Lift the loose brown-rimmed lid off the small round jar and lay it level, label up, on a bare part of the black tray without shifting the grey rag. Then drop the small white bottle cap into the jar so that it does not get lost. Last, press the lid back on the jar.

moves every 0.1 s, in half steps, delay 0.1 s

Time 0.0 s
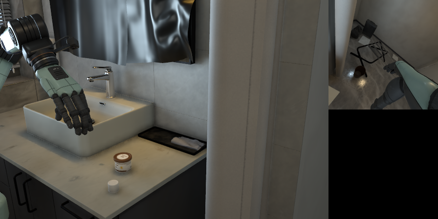C519 R445574443500600500576500435096t515488623i521606624m504606625r487607622l472604602e371542537

hold
Rm500498500
Ri498500500m500481499r500489501l500498501
Ri496500500m500456485r500458494l502476507
Ri495500500m502444462r502436467l506446496
Rm502457456r503447447l507438468
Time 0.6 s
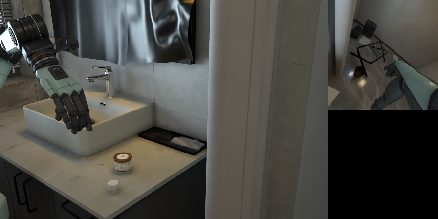C519 R445574443500600500576500435087t515488623i518605624m504574618r487579621l473591608e371542537

Ri498500500m502481467r502475452l504461454
Rl501487464
Rm500499493l501500483
Rt500501500i499499500m500500496r500500498l501500495
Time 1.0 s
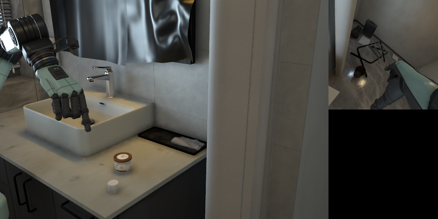C519 R445574443500600500576500435072t515488623i516605624m506544577r490540567l478539563e371542537

R499510516503498498500t500505501i499496501l501500496
R500526540506498495500t500505501
R501546572511494492500t500507502i500493502m500500499
R504562595517494490500t500514503i501486503m500500497r500501498l500500498e453516550
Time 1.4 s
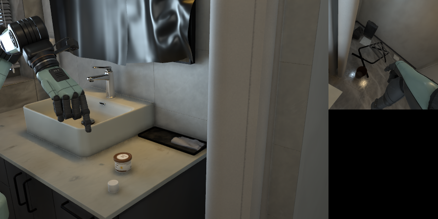C519 R445577448503600503577500436065t515493624i515601625m506544575r490540566l479539560e368542540

R504570609520492487500t500507501i500493501m500500499r500501499l500500499e445518554
R505574614520492487500t500512501i500489501m500500498r500500497l500501498e444522555
R504574615519492486500t500517500i500484501m500500497r500500497l501501497e440520550
R504576615520492487500t500493499i500507499m500500501r500500501l501500501e438520544
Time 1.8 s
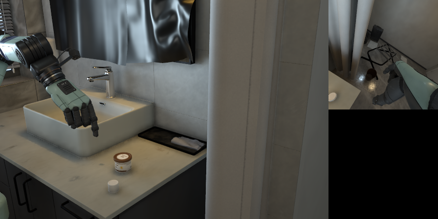C519 R447590467510598515580501440043t515508626i515586627m506544572r490540564l478540557e359546549

R504576615522492486500t500488498l500500502e437518540
R504576615520492487500r500500502l500499502e440516533
R504576615519490486500r500500501l500500501e440516530
R502574613519490486500e441514524
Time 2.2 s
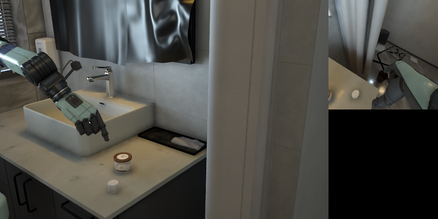C519 R448601485516595525583501444059t515497625i515597626m506544574r490540566l478539559e351548554

R504576615522490486500e443512518
R504576615522492486500
R504576615522492486500
R504576615520492487500e460506507
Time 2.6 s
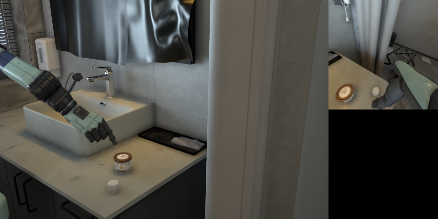C519 R449615508523589539586500449060t515496624i515598626m506544574r490540566l479539559e339550558

R504574612519492486500e471512512
R504572609518492487500e480522520
R501560592516494488500
R500546567514496492500
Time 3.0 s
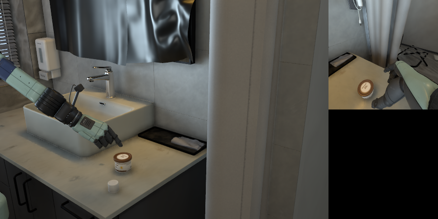C519 R450627527528583549588499453060t515496624i515598626m506544574r490540566l479539559e335553561

R500528540
hold
hold
hold
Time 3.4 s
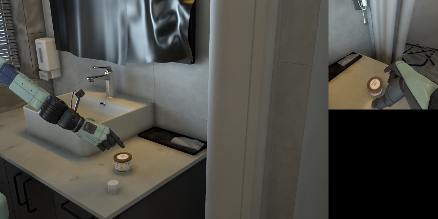C519 R450631532529580553589499454060t515496624i515598626m506544574r490540566l479539559e335555562

hold
hold
hold
R516514505
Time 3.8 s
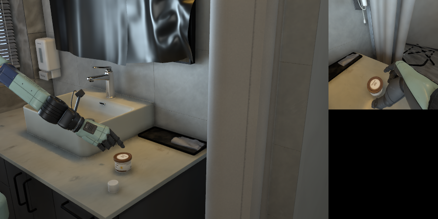C519 R450630532529580553589499454060t515496624i515598626m506544574r490540566l479539559e335555562

R534530512
R545556524
R542572529
R530572527
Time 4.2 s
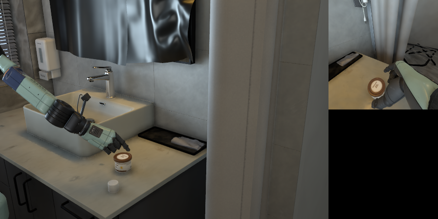C519 R455636534529580553589499454060t515496624i515598626m506544574r490540566l479539559e340558565

R518562521
R510540513
R504526509
hold
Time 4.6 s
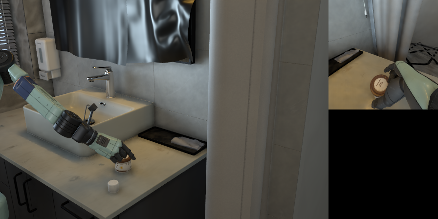C519 R459646538529580553589499454060t515496624i515598626m506544574r490540566l479539559e347567570

R500506503
R500502500
Rt500507500i500495499
Rt500513500i500489499
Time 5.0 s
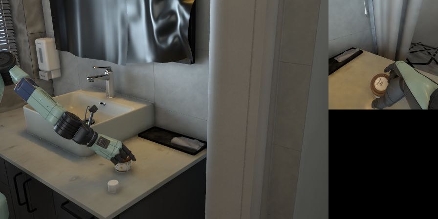C519 R459647538529580553589499454059t515497624i515597626m506544574r490540566l479539559e347569571

Rt500512500
Ri500495500
Rt500504500i500495501r500500499
Rt500508500i500490501m500500497r500500497l500500498
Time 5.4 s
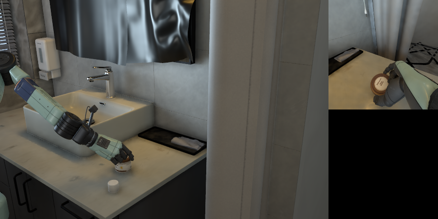C519 R459647538529580553589499454045t515506624i515589625m506544574r490540566l479539559e347569571

R500496500t500511500i501487500l501500497
R500480500m500500497r500500497
R500462500t501513500i501488500m500500497r500500497l501501497
R500446500m500500497
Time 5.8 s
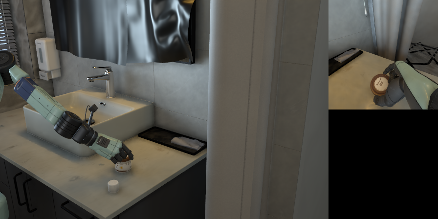C519 R459645538529580553589499454044t515506624i515587625m506544570r490540562l479539556e346567570

R500446500m500500497r500500497l500500498
R500460500m500500497r500500497l500500498
hold
Rm501500497r500501497l500501498
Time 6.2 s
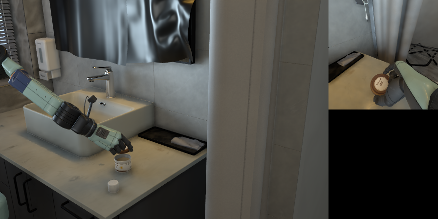C519 R459637538529580553589499454044t515507624i515587626m506544567r490540559l479540553e343561566

hold
Rm500500497l500501498
R502500503
R512504523500496500500m500501498r500501499l500501499
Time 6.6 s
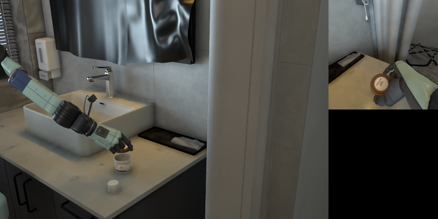C519 R459637538529580553589499454044t515507624i515587626m506544563r490541557l478541551e343561566

R524508549500492500500
R538514581500488500500
R547516600500486500500r499502499
R553518610500484500500
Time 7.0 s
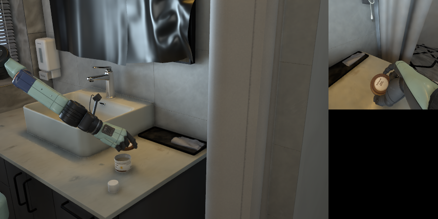C519 R463639547526580554591499458045t515507624i515587626m507545562r490542556l478542551e344562567

R555518614500484500500
R555518614502484499500
R554518615500484497500
R554518615502486499500
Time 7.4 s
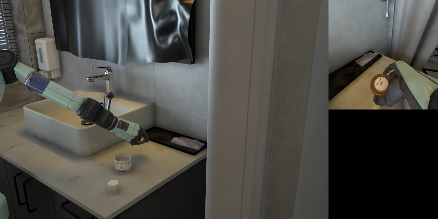C519 R472642566521580556594499467045t515507624i515587626m507545562r490543556l478542551e349567570

R554518615500486500500
R555518614500486500500
R554518615500484500500
R554518615500484500500
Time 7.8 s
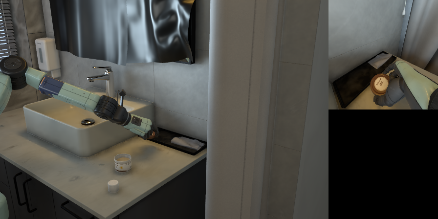C519 R482645585516580558597499475045t515507624i515587626m507545562r490543556l478542551e356574572

R554520615502484499500
R552526609502486499500
R548536597502486499500
R534542569
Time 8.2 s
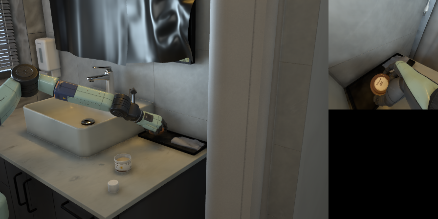C519 R492650607510580559599499485045t515507624i515587626m507545562r490543556l478542551e367584573

R520544537
R506534515
R502524503t501509500i500491500
Rt500503500i500497500
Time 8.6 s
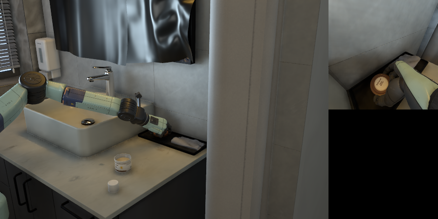C519 R494655612509580560599499487045t515507624i515587626m507545562r490543556l478542551e370589574

Rt500499500i500501500
Rt499497500i500503500
Rt499495500i500505500
Rt499487500i500512500m500499505r500498504l501498503
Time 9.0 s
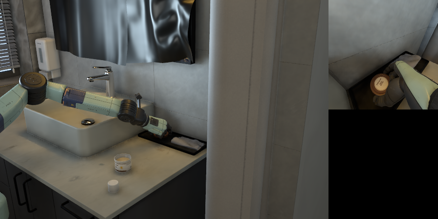C519 R494656612509580560599499487048t516505624i515590625m507545562r490543556l478542551e371590574

Rt499486499i500509500m500498507r500499503l500499503
Rt499488499m500498508r500498507l501498506
Rt500497499i500499500m500500506r500500504l500499503
R500496500t500502501m500500505r500499503l500500502
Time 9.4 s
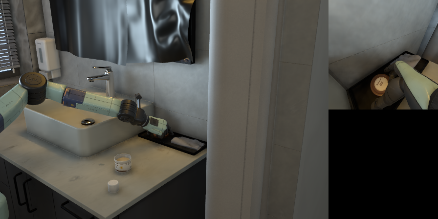C519 R494656612509580560599499487066t515489624i515598626m507543571r490541562l478540556e371590574

R500494500t500505501r500500502l500500502
Rr500500502
Rr500500502
Rr500500502l501500501
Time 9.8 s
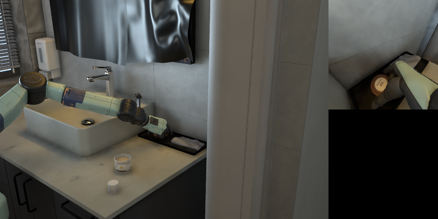C519 R494656612509580560599499487060t515494625i515595627m507543574r490541564l478540558e370590574

Rl501500501
Rr500499501
R499496498r500499501
R498474494l500500501
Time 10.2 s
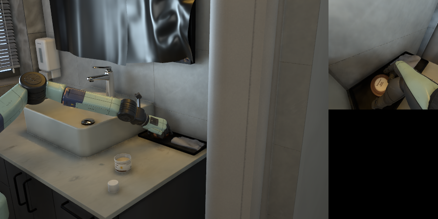C519 R494656612509580560599499487060t515495625i515595627m507543574r490541566l479540559e370590574

R494448485500502500500t500505500i500501499
R481436454500508500500t500511500i500495499
R467440422500514500500t500511500
R456456395502520499500t500505499
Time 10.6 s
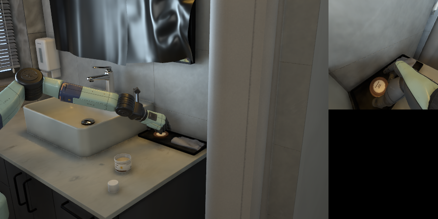C519 R491647605511580560599498483048t515504625i515590627m507543574r490540566l479540560e366583573

R452466386502522499500t500503500i500496499
R448476381502524499500t500502500i500498500
R449480378500524500500i500497500
R449484378500524500500t500505500i500498500r500500499l500500499
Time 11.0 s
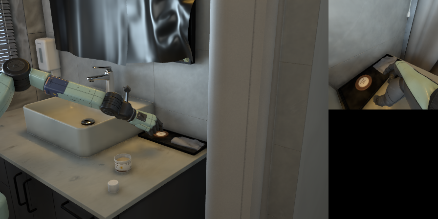C519 R483642586520579558595498470044t515507625i515588626m507543574r490540566l479540560e356574572

R449488378502524499500t500501500i500499500r501500500l500499500
R449492378502522499500t500503500i500498500r500500499
R448494377502524499500t500498500i500500499r500500501
R449494378500524500500
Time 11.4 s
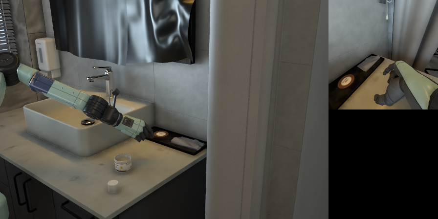C519 R475640565528578556590498457040t515509625i515585626m507543574r490540566l478539560e348569571

R449494378500524500500i500501500e470476490
R449494378502524499500e476480491
R449496378502524499500
R447498380502524499500
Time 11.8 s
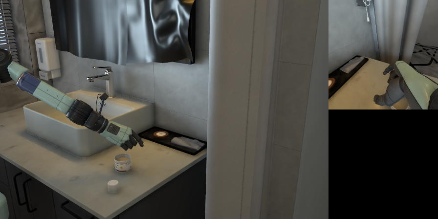C519 R467639547536577553584498446042t515507625i515587625m507543574r490540567l478539560e344566570

R449498378500524500500
R449500378502522499500
R450504380503522500500
R450508380502524499500
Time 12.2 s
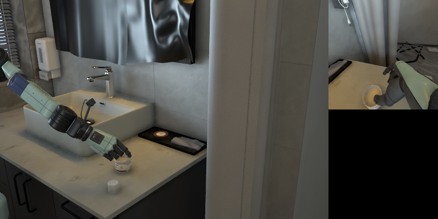C519 R458638526543577548576498435042t515507625i515586626m507543574r490540567l478539560e342565569

R450512383502524499500
R452512386502524499500
R455514394502520499500
R465510416500516500500
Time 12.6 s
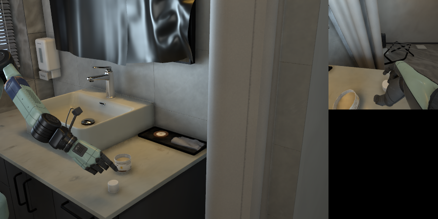C519 R450640506550576543567498425042t515507625i515586626m507543574r490540567l478539560e346567570

R474508442500512500500
R487504470
R495502486
hold
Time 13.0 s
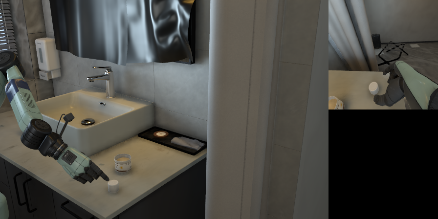C519 R446641496553575539561498421042t515507625i515586626m507543574r490540567l478539560e352569570

hold
hold
hold
hold
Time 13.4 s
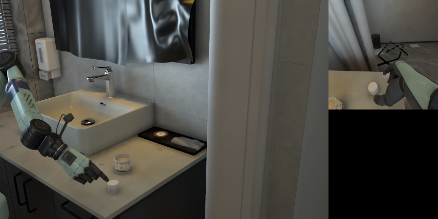C519 R446641496553575539561498421042t515507625i515586626m507543574r490540567l478539560e352569570

R517522512t500501500i500499500r500500499
R535544526t500506500i500494500m500500499r500500498l501501499
R545564534t500501500i500499500m499501500r500500499l501500500
R541568532t500505500i500495500l500500499
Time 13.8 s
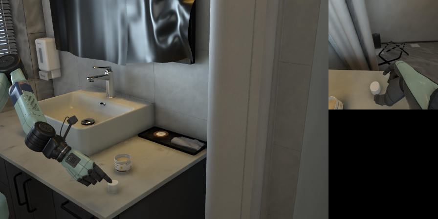C519 R449646499553575539562498421038t515510625i515583626m507543573r490540565l479539559e353572571

R528556521t500499500i500500499m500500501r500500501l500500501
R515540514t500504500i500495500r500501500l500501500
R506520505t501500500i500501500r500500501l500500501
hold
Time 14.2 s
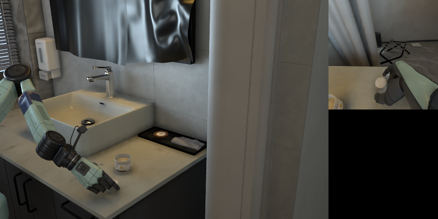C519 R454655502553575539561498421034t515513625i515580625m506543574r490540566l479539560e358583576

Rt500499500i500502500
hold
Rt500511500i500488500
Rt500512500
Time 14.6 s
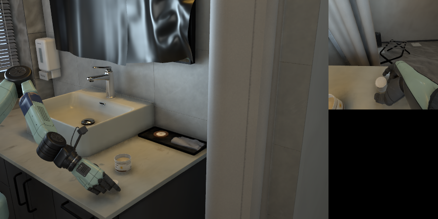C519 R454655502553575539561498421034t515513625i515580626m506543574r490540566l478539560e358583576

Rt500511500i500488500
Ri500494500
Rt500500499i500498500
Rt500504499i501494499m500500499r500500499l501500499
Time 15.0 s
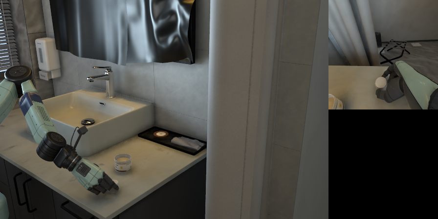C519 R454655502553575539561498421020t515522625i515571626m507543574r490540566l478539560e358583576

Rt500509498i501490498m500500497r500500497l501500497
Rt501511498i502489497
R500494500t501511498i501490497m500500497r500500497
R500482500t501513497i501488497m500500497r500500497l501500497
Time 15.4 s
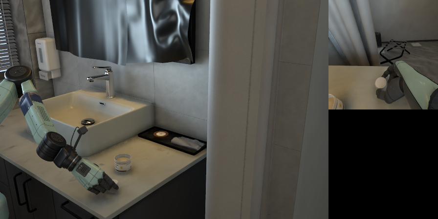C519 R454655502553575539561498421019t515522624i516569625m507543572r490540564l479539557e358583576

R501464502m500500497r500500497e484450482
R501446502m500500497r500500497e475428474
R500440500t501512498m500500497r500500497l500500498e472424469
R500446500e472436473
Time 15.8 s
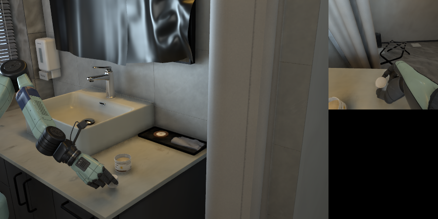C519 R454649503553575539561498421019t515523624i515569625m507543568r490540560l479539555e356577573

R500462500m500500497r500501497l500501498e480458480
Re490478490
hold
Rm500501498r499501499l500501499
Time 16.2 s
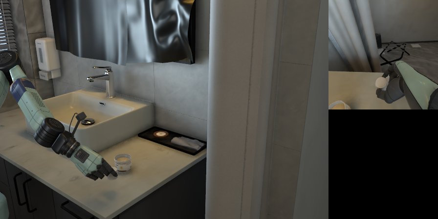C519 R454643502553575539561498421019t515523624i515569625m507543565r491540558l479540552e352568570

hold
hold
R503486520500492500500m500501499r500501499l500501499
R507470542498484501500
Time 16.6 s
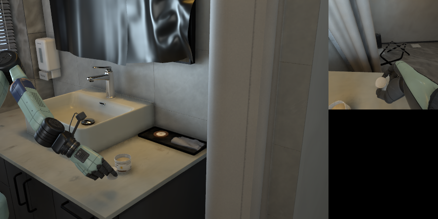C519 R454643502553575539561498421019t515523624i515569625m507544563r490541557l479541552e352568570

R510456573498474501500
R513454590497468502500r500502499
R515460606498464501500
R517470612500460503500
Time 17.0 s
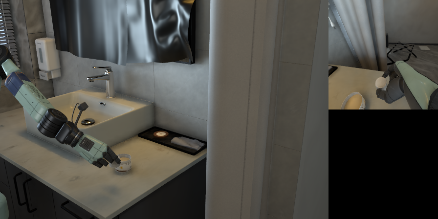C519 R456636515546576546573498431020t515523624i515569625m507545562r490542556l478542551e346562567

R516492615500460503500
R515516606497462502500
R510544580498472501500
R506560548500482500500
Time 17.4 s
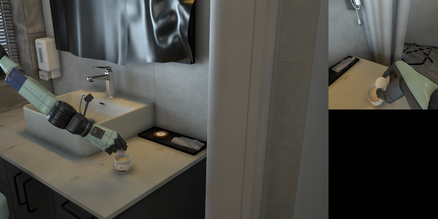C519 R458636536532578554587498451020t515523624i515569625m507545562r490543556l478542551e343561566

R503558518
R502544506t501509498i502491498
Rt500503500i500497500
R500510500500500500500t500499500i500501500
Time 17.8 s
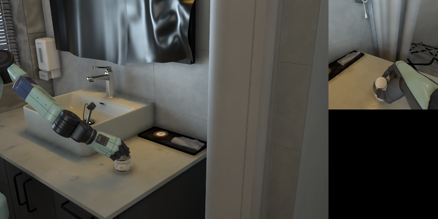C519 R459644538530577556589498454020t515523624i515569625m507545562r490543556l478542551e346567570

Rt500497500i500503500
Rt500495500i500505500
Rt500491500i500509500m500499505r500498504l500499504
Rt500494500i500507500m500498507l500499503
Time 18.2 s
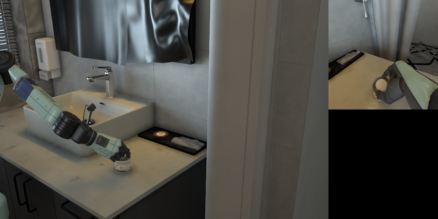C519 R459645538530578555589498454028t515517625i515575626m507545563r490543556l478541551e347568571

Rt500497500m500499508r500498507l501498506
Rm500500506r500500504l500499503
Rm500500505r500500503l500500503
Rr500500502l500500502
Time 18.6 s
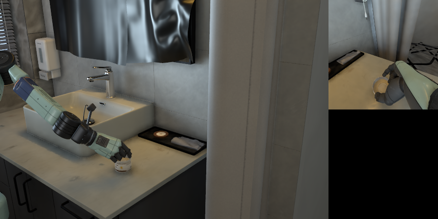C519 R459645538530578555589498454033t515514624i515579625m507544571r490541562l478540557e347568571

Rr500500502
Rr500500502
Rr500500502l501500501
hold
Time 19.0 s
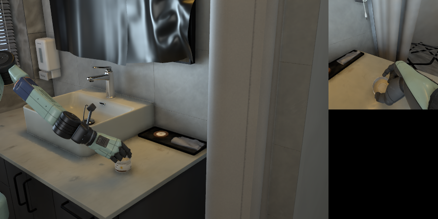C519 R459645538530578555589498454032t515514624i515579625m507543574r490541565l478540558e347568571

Rr500499501
R501496502t500495500i500505500
R507480512500498500500
R516466531498496501500
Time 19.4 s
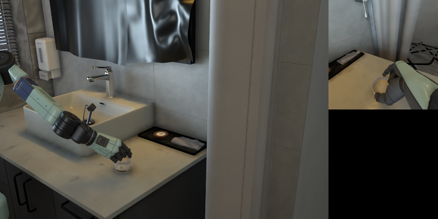C519 R459644538530578555589498454037t515511625i515583625m507543574r490540566l479540559e347568570

R531468562498490501500
R547484590498486501500
R557498610498482501500
R562504616498482501500
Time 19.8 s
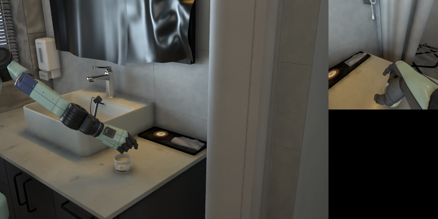C519 R466640551525578557592499461040t515509624i515584625m507543574r490540566l479540559e347565569

R562506619497482500500
R563506618499482498500
R562504619499482498500
R560504617500482500500
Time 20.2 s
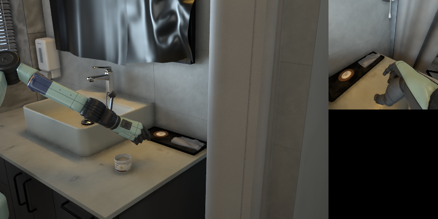C519 R475641569520579558595498470040t515509624i515584625m507543574r490540566l479540559e351568570

R560504617498482501500
R561504614498482501500
R560504613500484500500
R554504605499484498500
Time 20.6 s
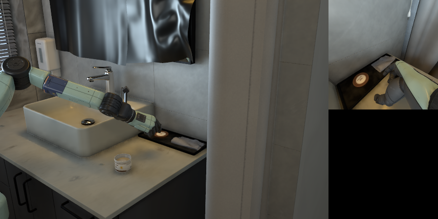C519 R485642589513580559598499480040t515509624i515584625m507543574r490540566l479540559e359574571

R542504583500488500500
R530502557500492500500
R517500530500496500500
hold
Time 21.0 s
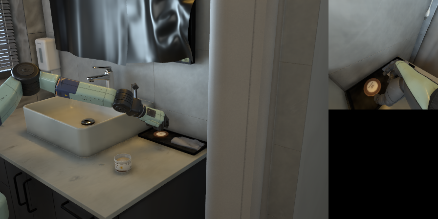C519 R492642603509580559599499487040t515509624i515584625m507543574r490540566l479540559e367581572

R501500504
hold
hold
hold
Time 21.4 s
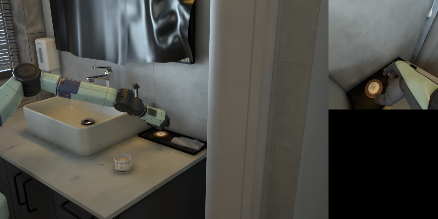C519 R493642603509580559599499487040t515509624i515584625m507543574r490540566l479540559e368581572

hold
R503524518t500488500i500512500
R505550534t500486500i500514500
R506574545
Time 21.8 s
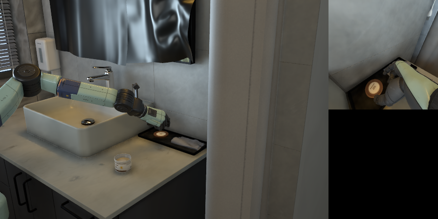C519 R493644604509580559599499487048t515504625i515591626m507543574r490540566l479540559e368581572

R507574542
R506560531
R504540519
R502520509
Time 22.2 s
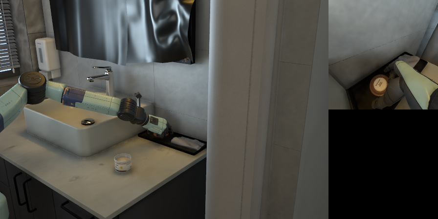C519 R494656611509580559599499488061t515495624i515598625m507543574r490540566l479540559e370589574

hold
hold
hold
Rt498502500
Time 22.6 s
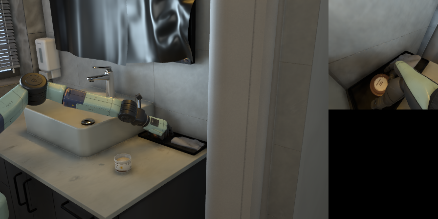C519 R494657612508580559599499487062t517494624i515598625m507543574r490540566l479540559e371591574

Rt498513500i500488500
hold
R498494501t498513500i500488500
R498476501t498504500i500499500
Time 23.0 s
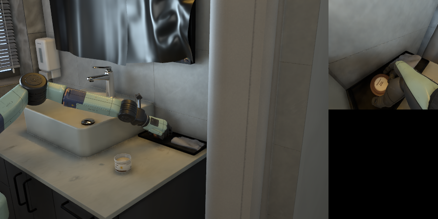C519 R494657612508580559599499487047t518504624i515588625m507543574r490540566l479540559e371591574

R500458500t498506500i500494500r500500499
R500442500t500510500i500490500m500500497r500500497l500500498
R500452500t501512500i500487500
R500468500i501488500m500500497r500500497l501500497
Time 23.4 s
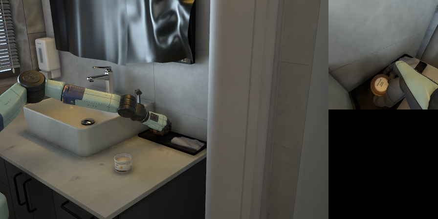C519 R494649612509580559599499487045t516506624i515587625m507543572r490540564l479540558e369587573

R500488500t501513500i501487500m500500497r500500497
Ri501488500m500500497r500500497l501500498
Rt501513500m500500497r500500497l500500498
Rm500500497r500500497l500500498
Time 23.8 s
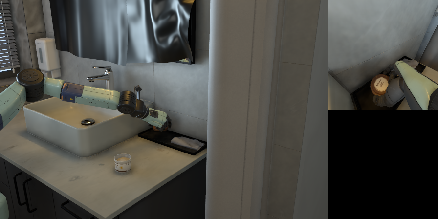C519 R494647612509580559599499487044t516506624i515587625m507543568r490540561l479540555e369586573

R494498485500502500500
R480494460500504500500m500500497r500501498l500501498
R465490426500508500500
R452486399500512500500
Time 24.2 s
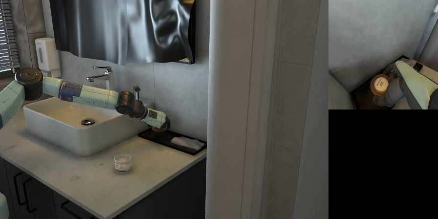C519 R492647606510580559599498485044t516506624i515587625m507543565r491540558l479540553e366583573

R442486383498514501500m500501498r499501499l500501499
R439484376498516501500
R439484376498516501500
R441484374498516501500m500501499r500501499l500501499
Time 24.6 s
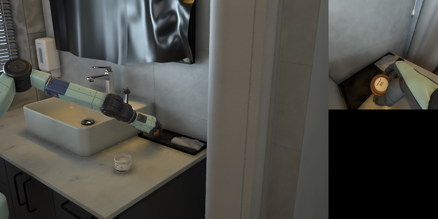C519 R482644586515580558597498476045t516506624i515587625m507544563r490541557l478541552e357574572

R439484376498514501500
R441484374498514501500
R440484373497516502500
R441484374497516502500
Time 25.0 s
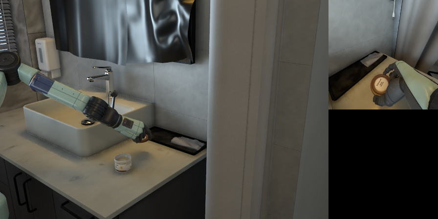C519 R473642568519580556595499469045t516506624i515587625m507545562r490542556l478542551e351569571

R439484376498516501500
R441484374498516501500
R442484379498514501500
R446486388498514501500
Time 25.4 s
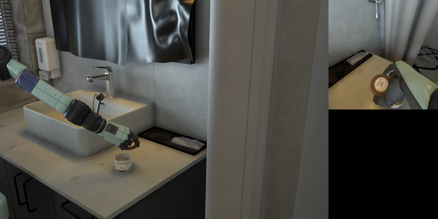C519 R463639546524581553592499460045t516506624i515587625m507545562r490542556l478542551e346563568

R456488408498510501500
R468492437498508501500
R481496462
hold
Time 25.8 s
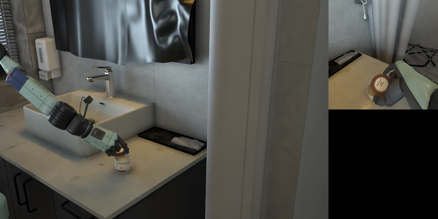C519 R455637531527582551589499454045t516506624i515587625m507545562r490542556l478542551e343559565

hold
Rt502513500r500501499
hold
hold
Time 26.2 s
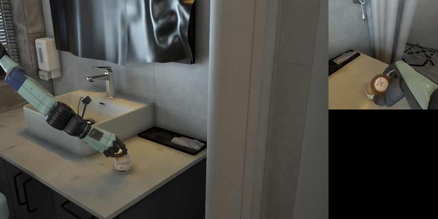C519 R455637530527582551589499454045t517506625i515587625m507545562r490542556l478542551e343558565

hold
hold
R508510514
R517522530
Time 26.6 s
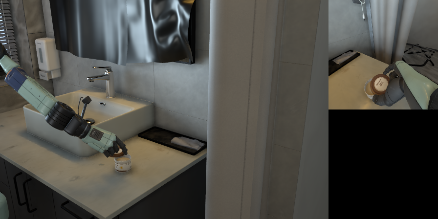C519 R455637530527582551589499454045t518506625i515587625m507545562r490543556l478542551e343558565

R524534542
R522538543
R516534531
R508528517t500512500
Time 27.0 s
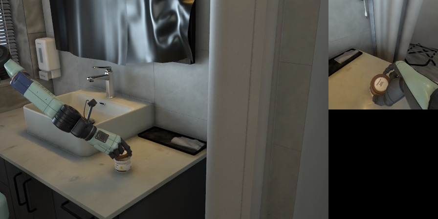C519 R458642537527582551589499454045t518506625i515587625m507545562r490543556l478542551e345563567

R504520505
R501516502
R500514500
R500512500
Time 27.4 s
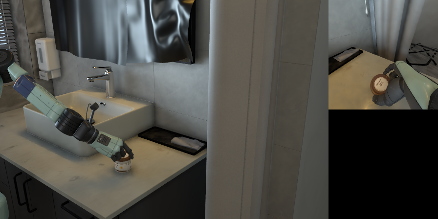C519 R459646538527582551589499454045t518506625i515587626m507545562r490543556l478542551e347567570

hold
hold
Rt499513500
hold
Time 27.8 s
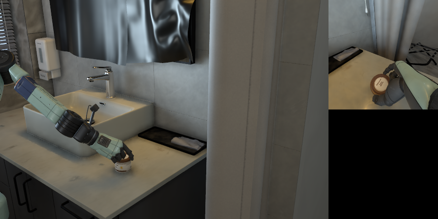C519 R459647538527582551589499454045t518506625i515587626m507545562r490543556l478542551e347567570

hold
R500502500t500521498i502478498m500499501r500500501l500499501
R500504500t500533494i503467494
R500506500t500536493i503464493m500500501
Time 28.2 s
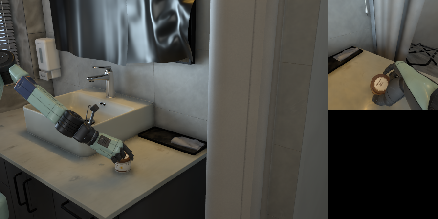C519 R459647538527582551589499454044t518507625i515586625m507544563r490543556l478542552e347568570

R500508500t500536493i503464493l501500500
R500510500m500501500r499500499
R500512500m500500499
R500514500l500500499
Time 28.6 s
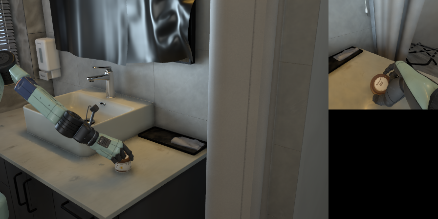C519 R459647538527582551589499454044t518507624i515586625m507545563r490543556l478542552e347568571

R500516500
R498516501
hold
hold
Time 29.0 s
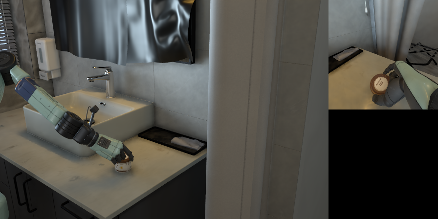C519 R459648538528581551589499454044t519507624i515585625m507545563r489542556l478542551e348569571

R498508501t498534495i503468495r500501500
R498504501t497529496i502473496
R500498503t497525497i501476497
R501494502t497523498i501478498
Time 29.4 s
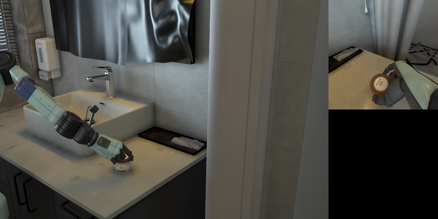C519 R459648538527581551589499454044t519507624i516586625m507545563r490543556l478542551e347569571

R501492502t497521499i501480499
R500492500t499519499i502481499
R500490500t500519499i501482499
R500490500t502518499i501483499
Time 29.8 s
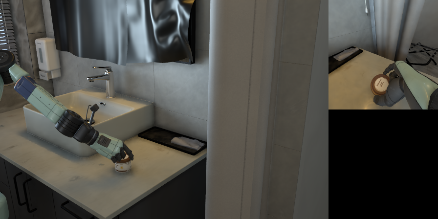C519 R459647538527582551589499454044t515506624i515586625m507545563r490543556l478542551e347567570

Rt502517499
hold
Ri501484499
hold
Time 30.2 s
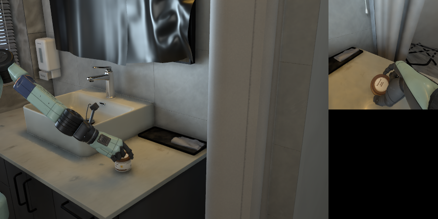C519 R459646538527582551589499454044t515506624i515586625m507545563r490543556l478542551e347566570

Rt502516499
hold
hold
hold
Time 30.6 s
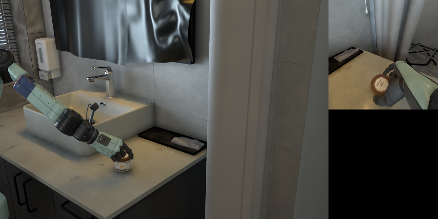C519 R459646538527582551589499454044t516506624i514587625m507545563r490543556l478542551e347566570

R500502500
R500504500
R500506500
R499506498t501512500i501488500
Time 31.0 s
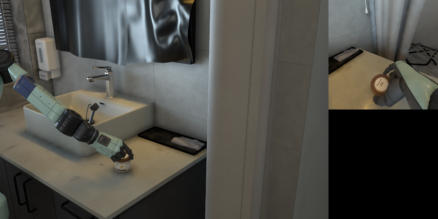C519 R459646538527582551589499454044t516506624i514587625m507545563r490543556l478542551e347567570

Rt500504500i500496500
Rt500499500i500501500
R500500500t500497500i500503500
Rt500495500i500505500
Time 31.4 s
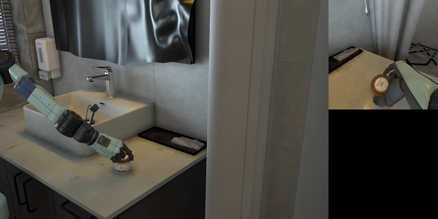C519 R459647538527582551589499454047t516504624i514588625m507545563r490543556l478542551e347567570

Rt500492500i501508500m500499505r500498504l500499504
Rt499495500i500506500m500499506r500499503l500499503
Rm500500506r500498507l501498506
R499498498t499495500i500505500m500500506r500500504l501500503e501490494
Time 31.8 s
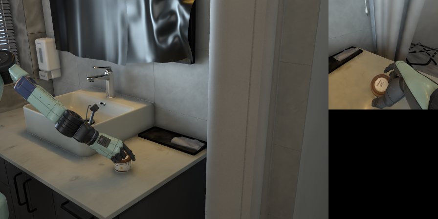C519 R459647538527582551589499454057t516498624i515596625m507544567r490542559l478541554e347567570

R497478492t500494500i501506500m500500506r500500504l500500503
R491454482r500500502l500500502
R481426464r500500502
R473414450
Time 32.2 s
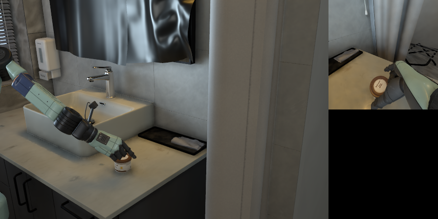C519 R458641535527582551589499454066t515492624i515601625m507544574r490541564l478540558e345561566

R469408438r500500502l501500501
R469414438r500499501
R472428446r500499501
R480448460r500499501l500499501
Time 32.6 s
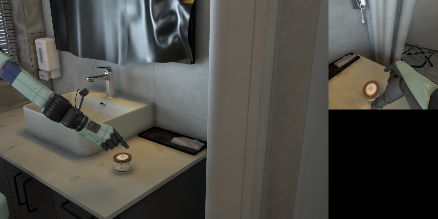C519 R453627526527582551589499454066t515492624i515601625m507544574r490541565l479540559e340552559

R489470478
hold
R499496498
hold
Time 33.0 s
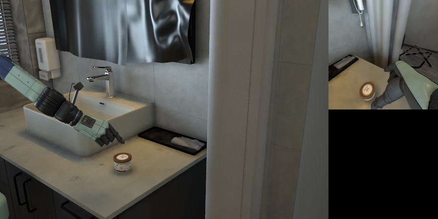C519 R451622522527582551589499454065t515492624i515601625m507544574r490540566l478539560e336547555

hold
hold
hold
hold
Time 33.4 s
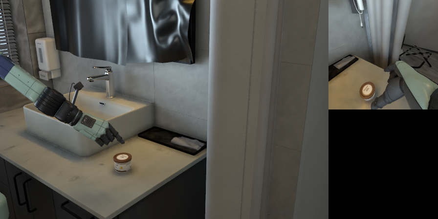C519 R451622522527582551589499454065t515492624i515601625m507544574r490540566l478539560e336547555

hold
hold
hold
hold
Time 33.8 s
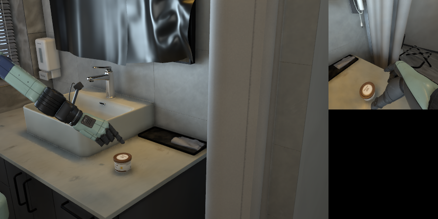C519 R451622522527582551589499454065t515492624i515601625m507544574r490540566l478539560e336547555

hold
hold
hold
hold
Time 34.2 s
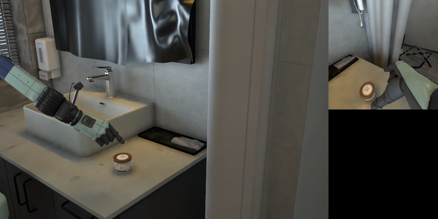C519 R451622522527582551589499454065t515492624i515601625m507544574r490540566l478539560e336547555

hold
hold
hold
hold
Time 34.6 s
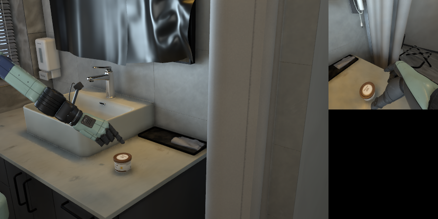C519 R451622522527582551589499454065t515492624i515601625m507544574r490540566l478539560e336547555

done
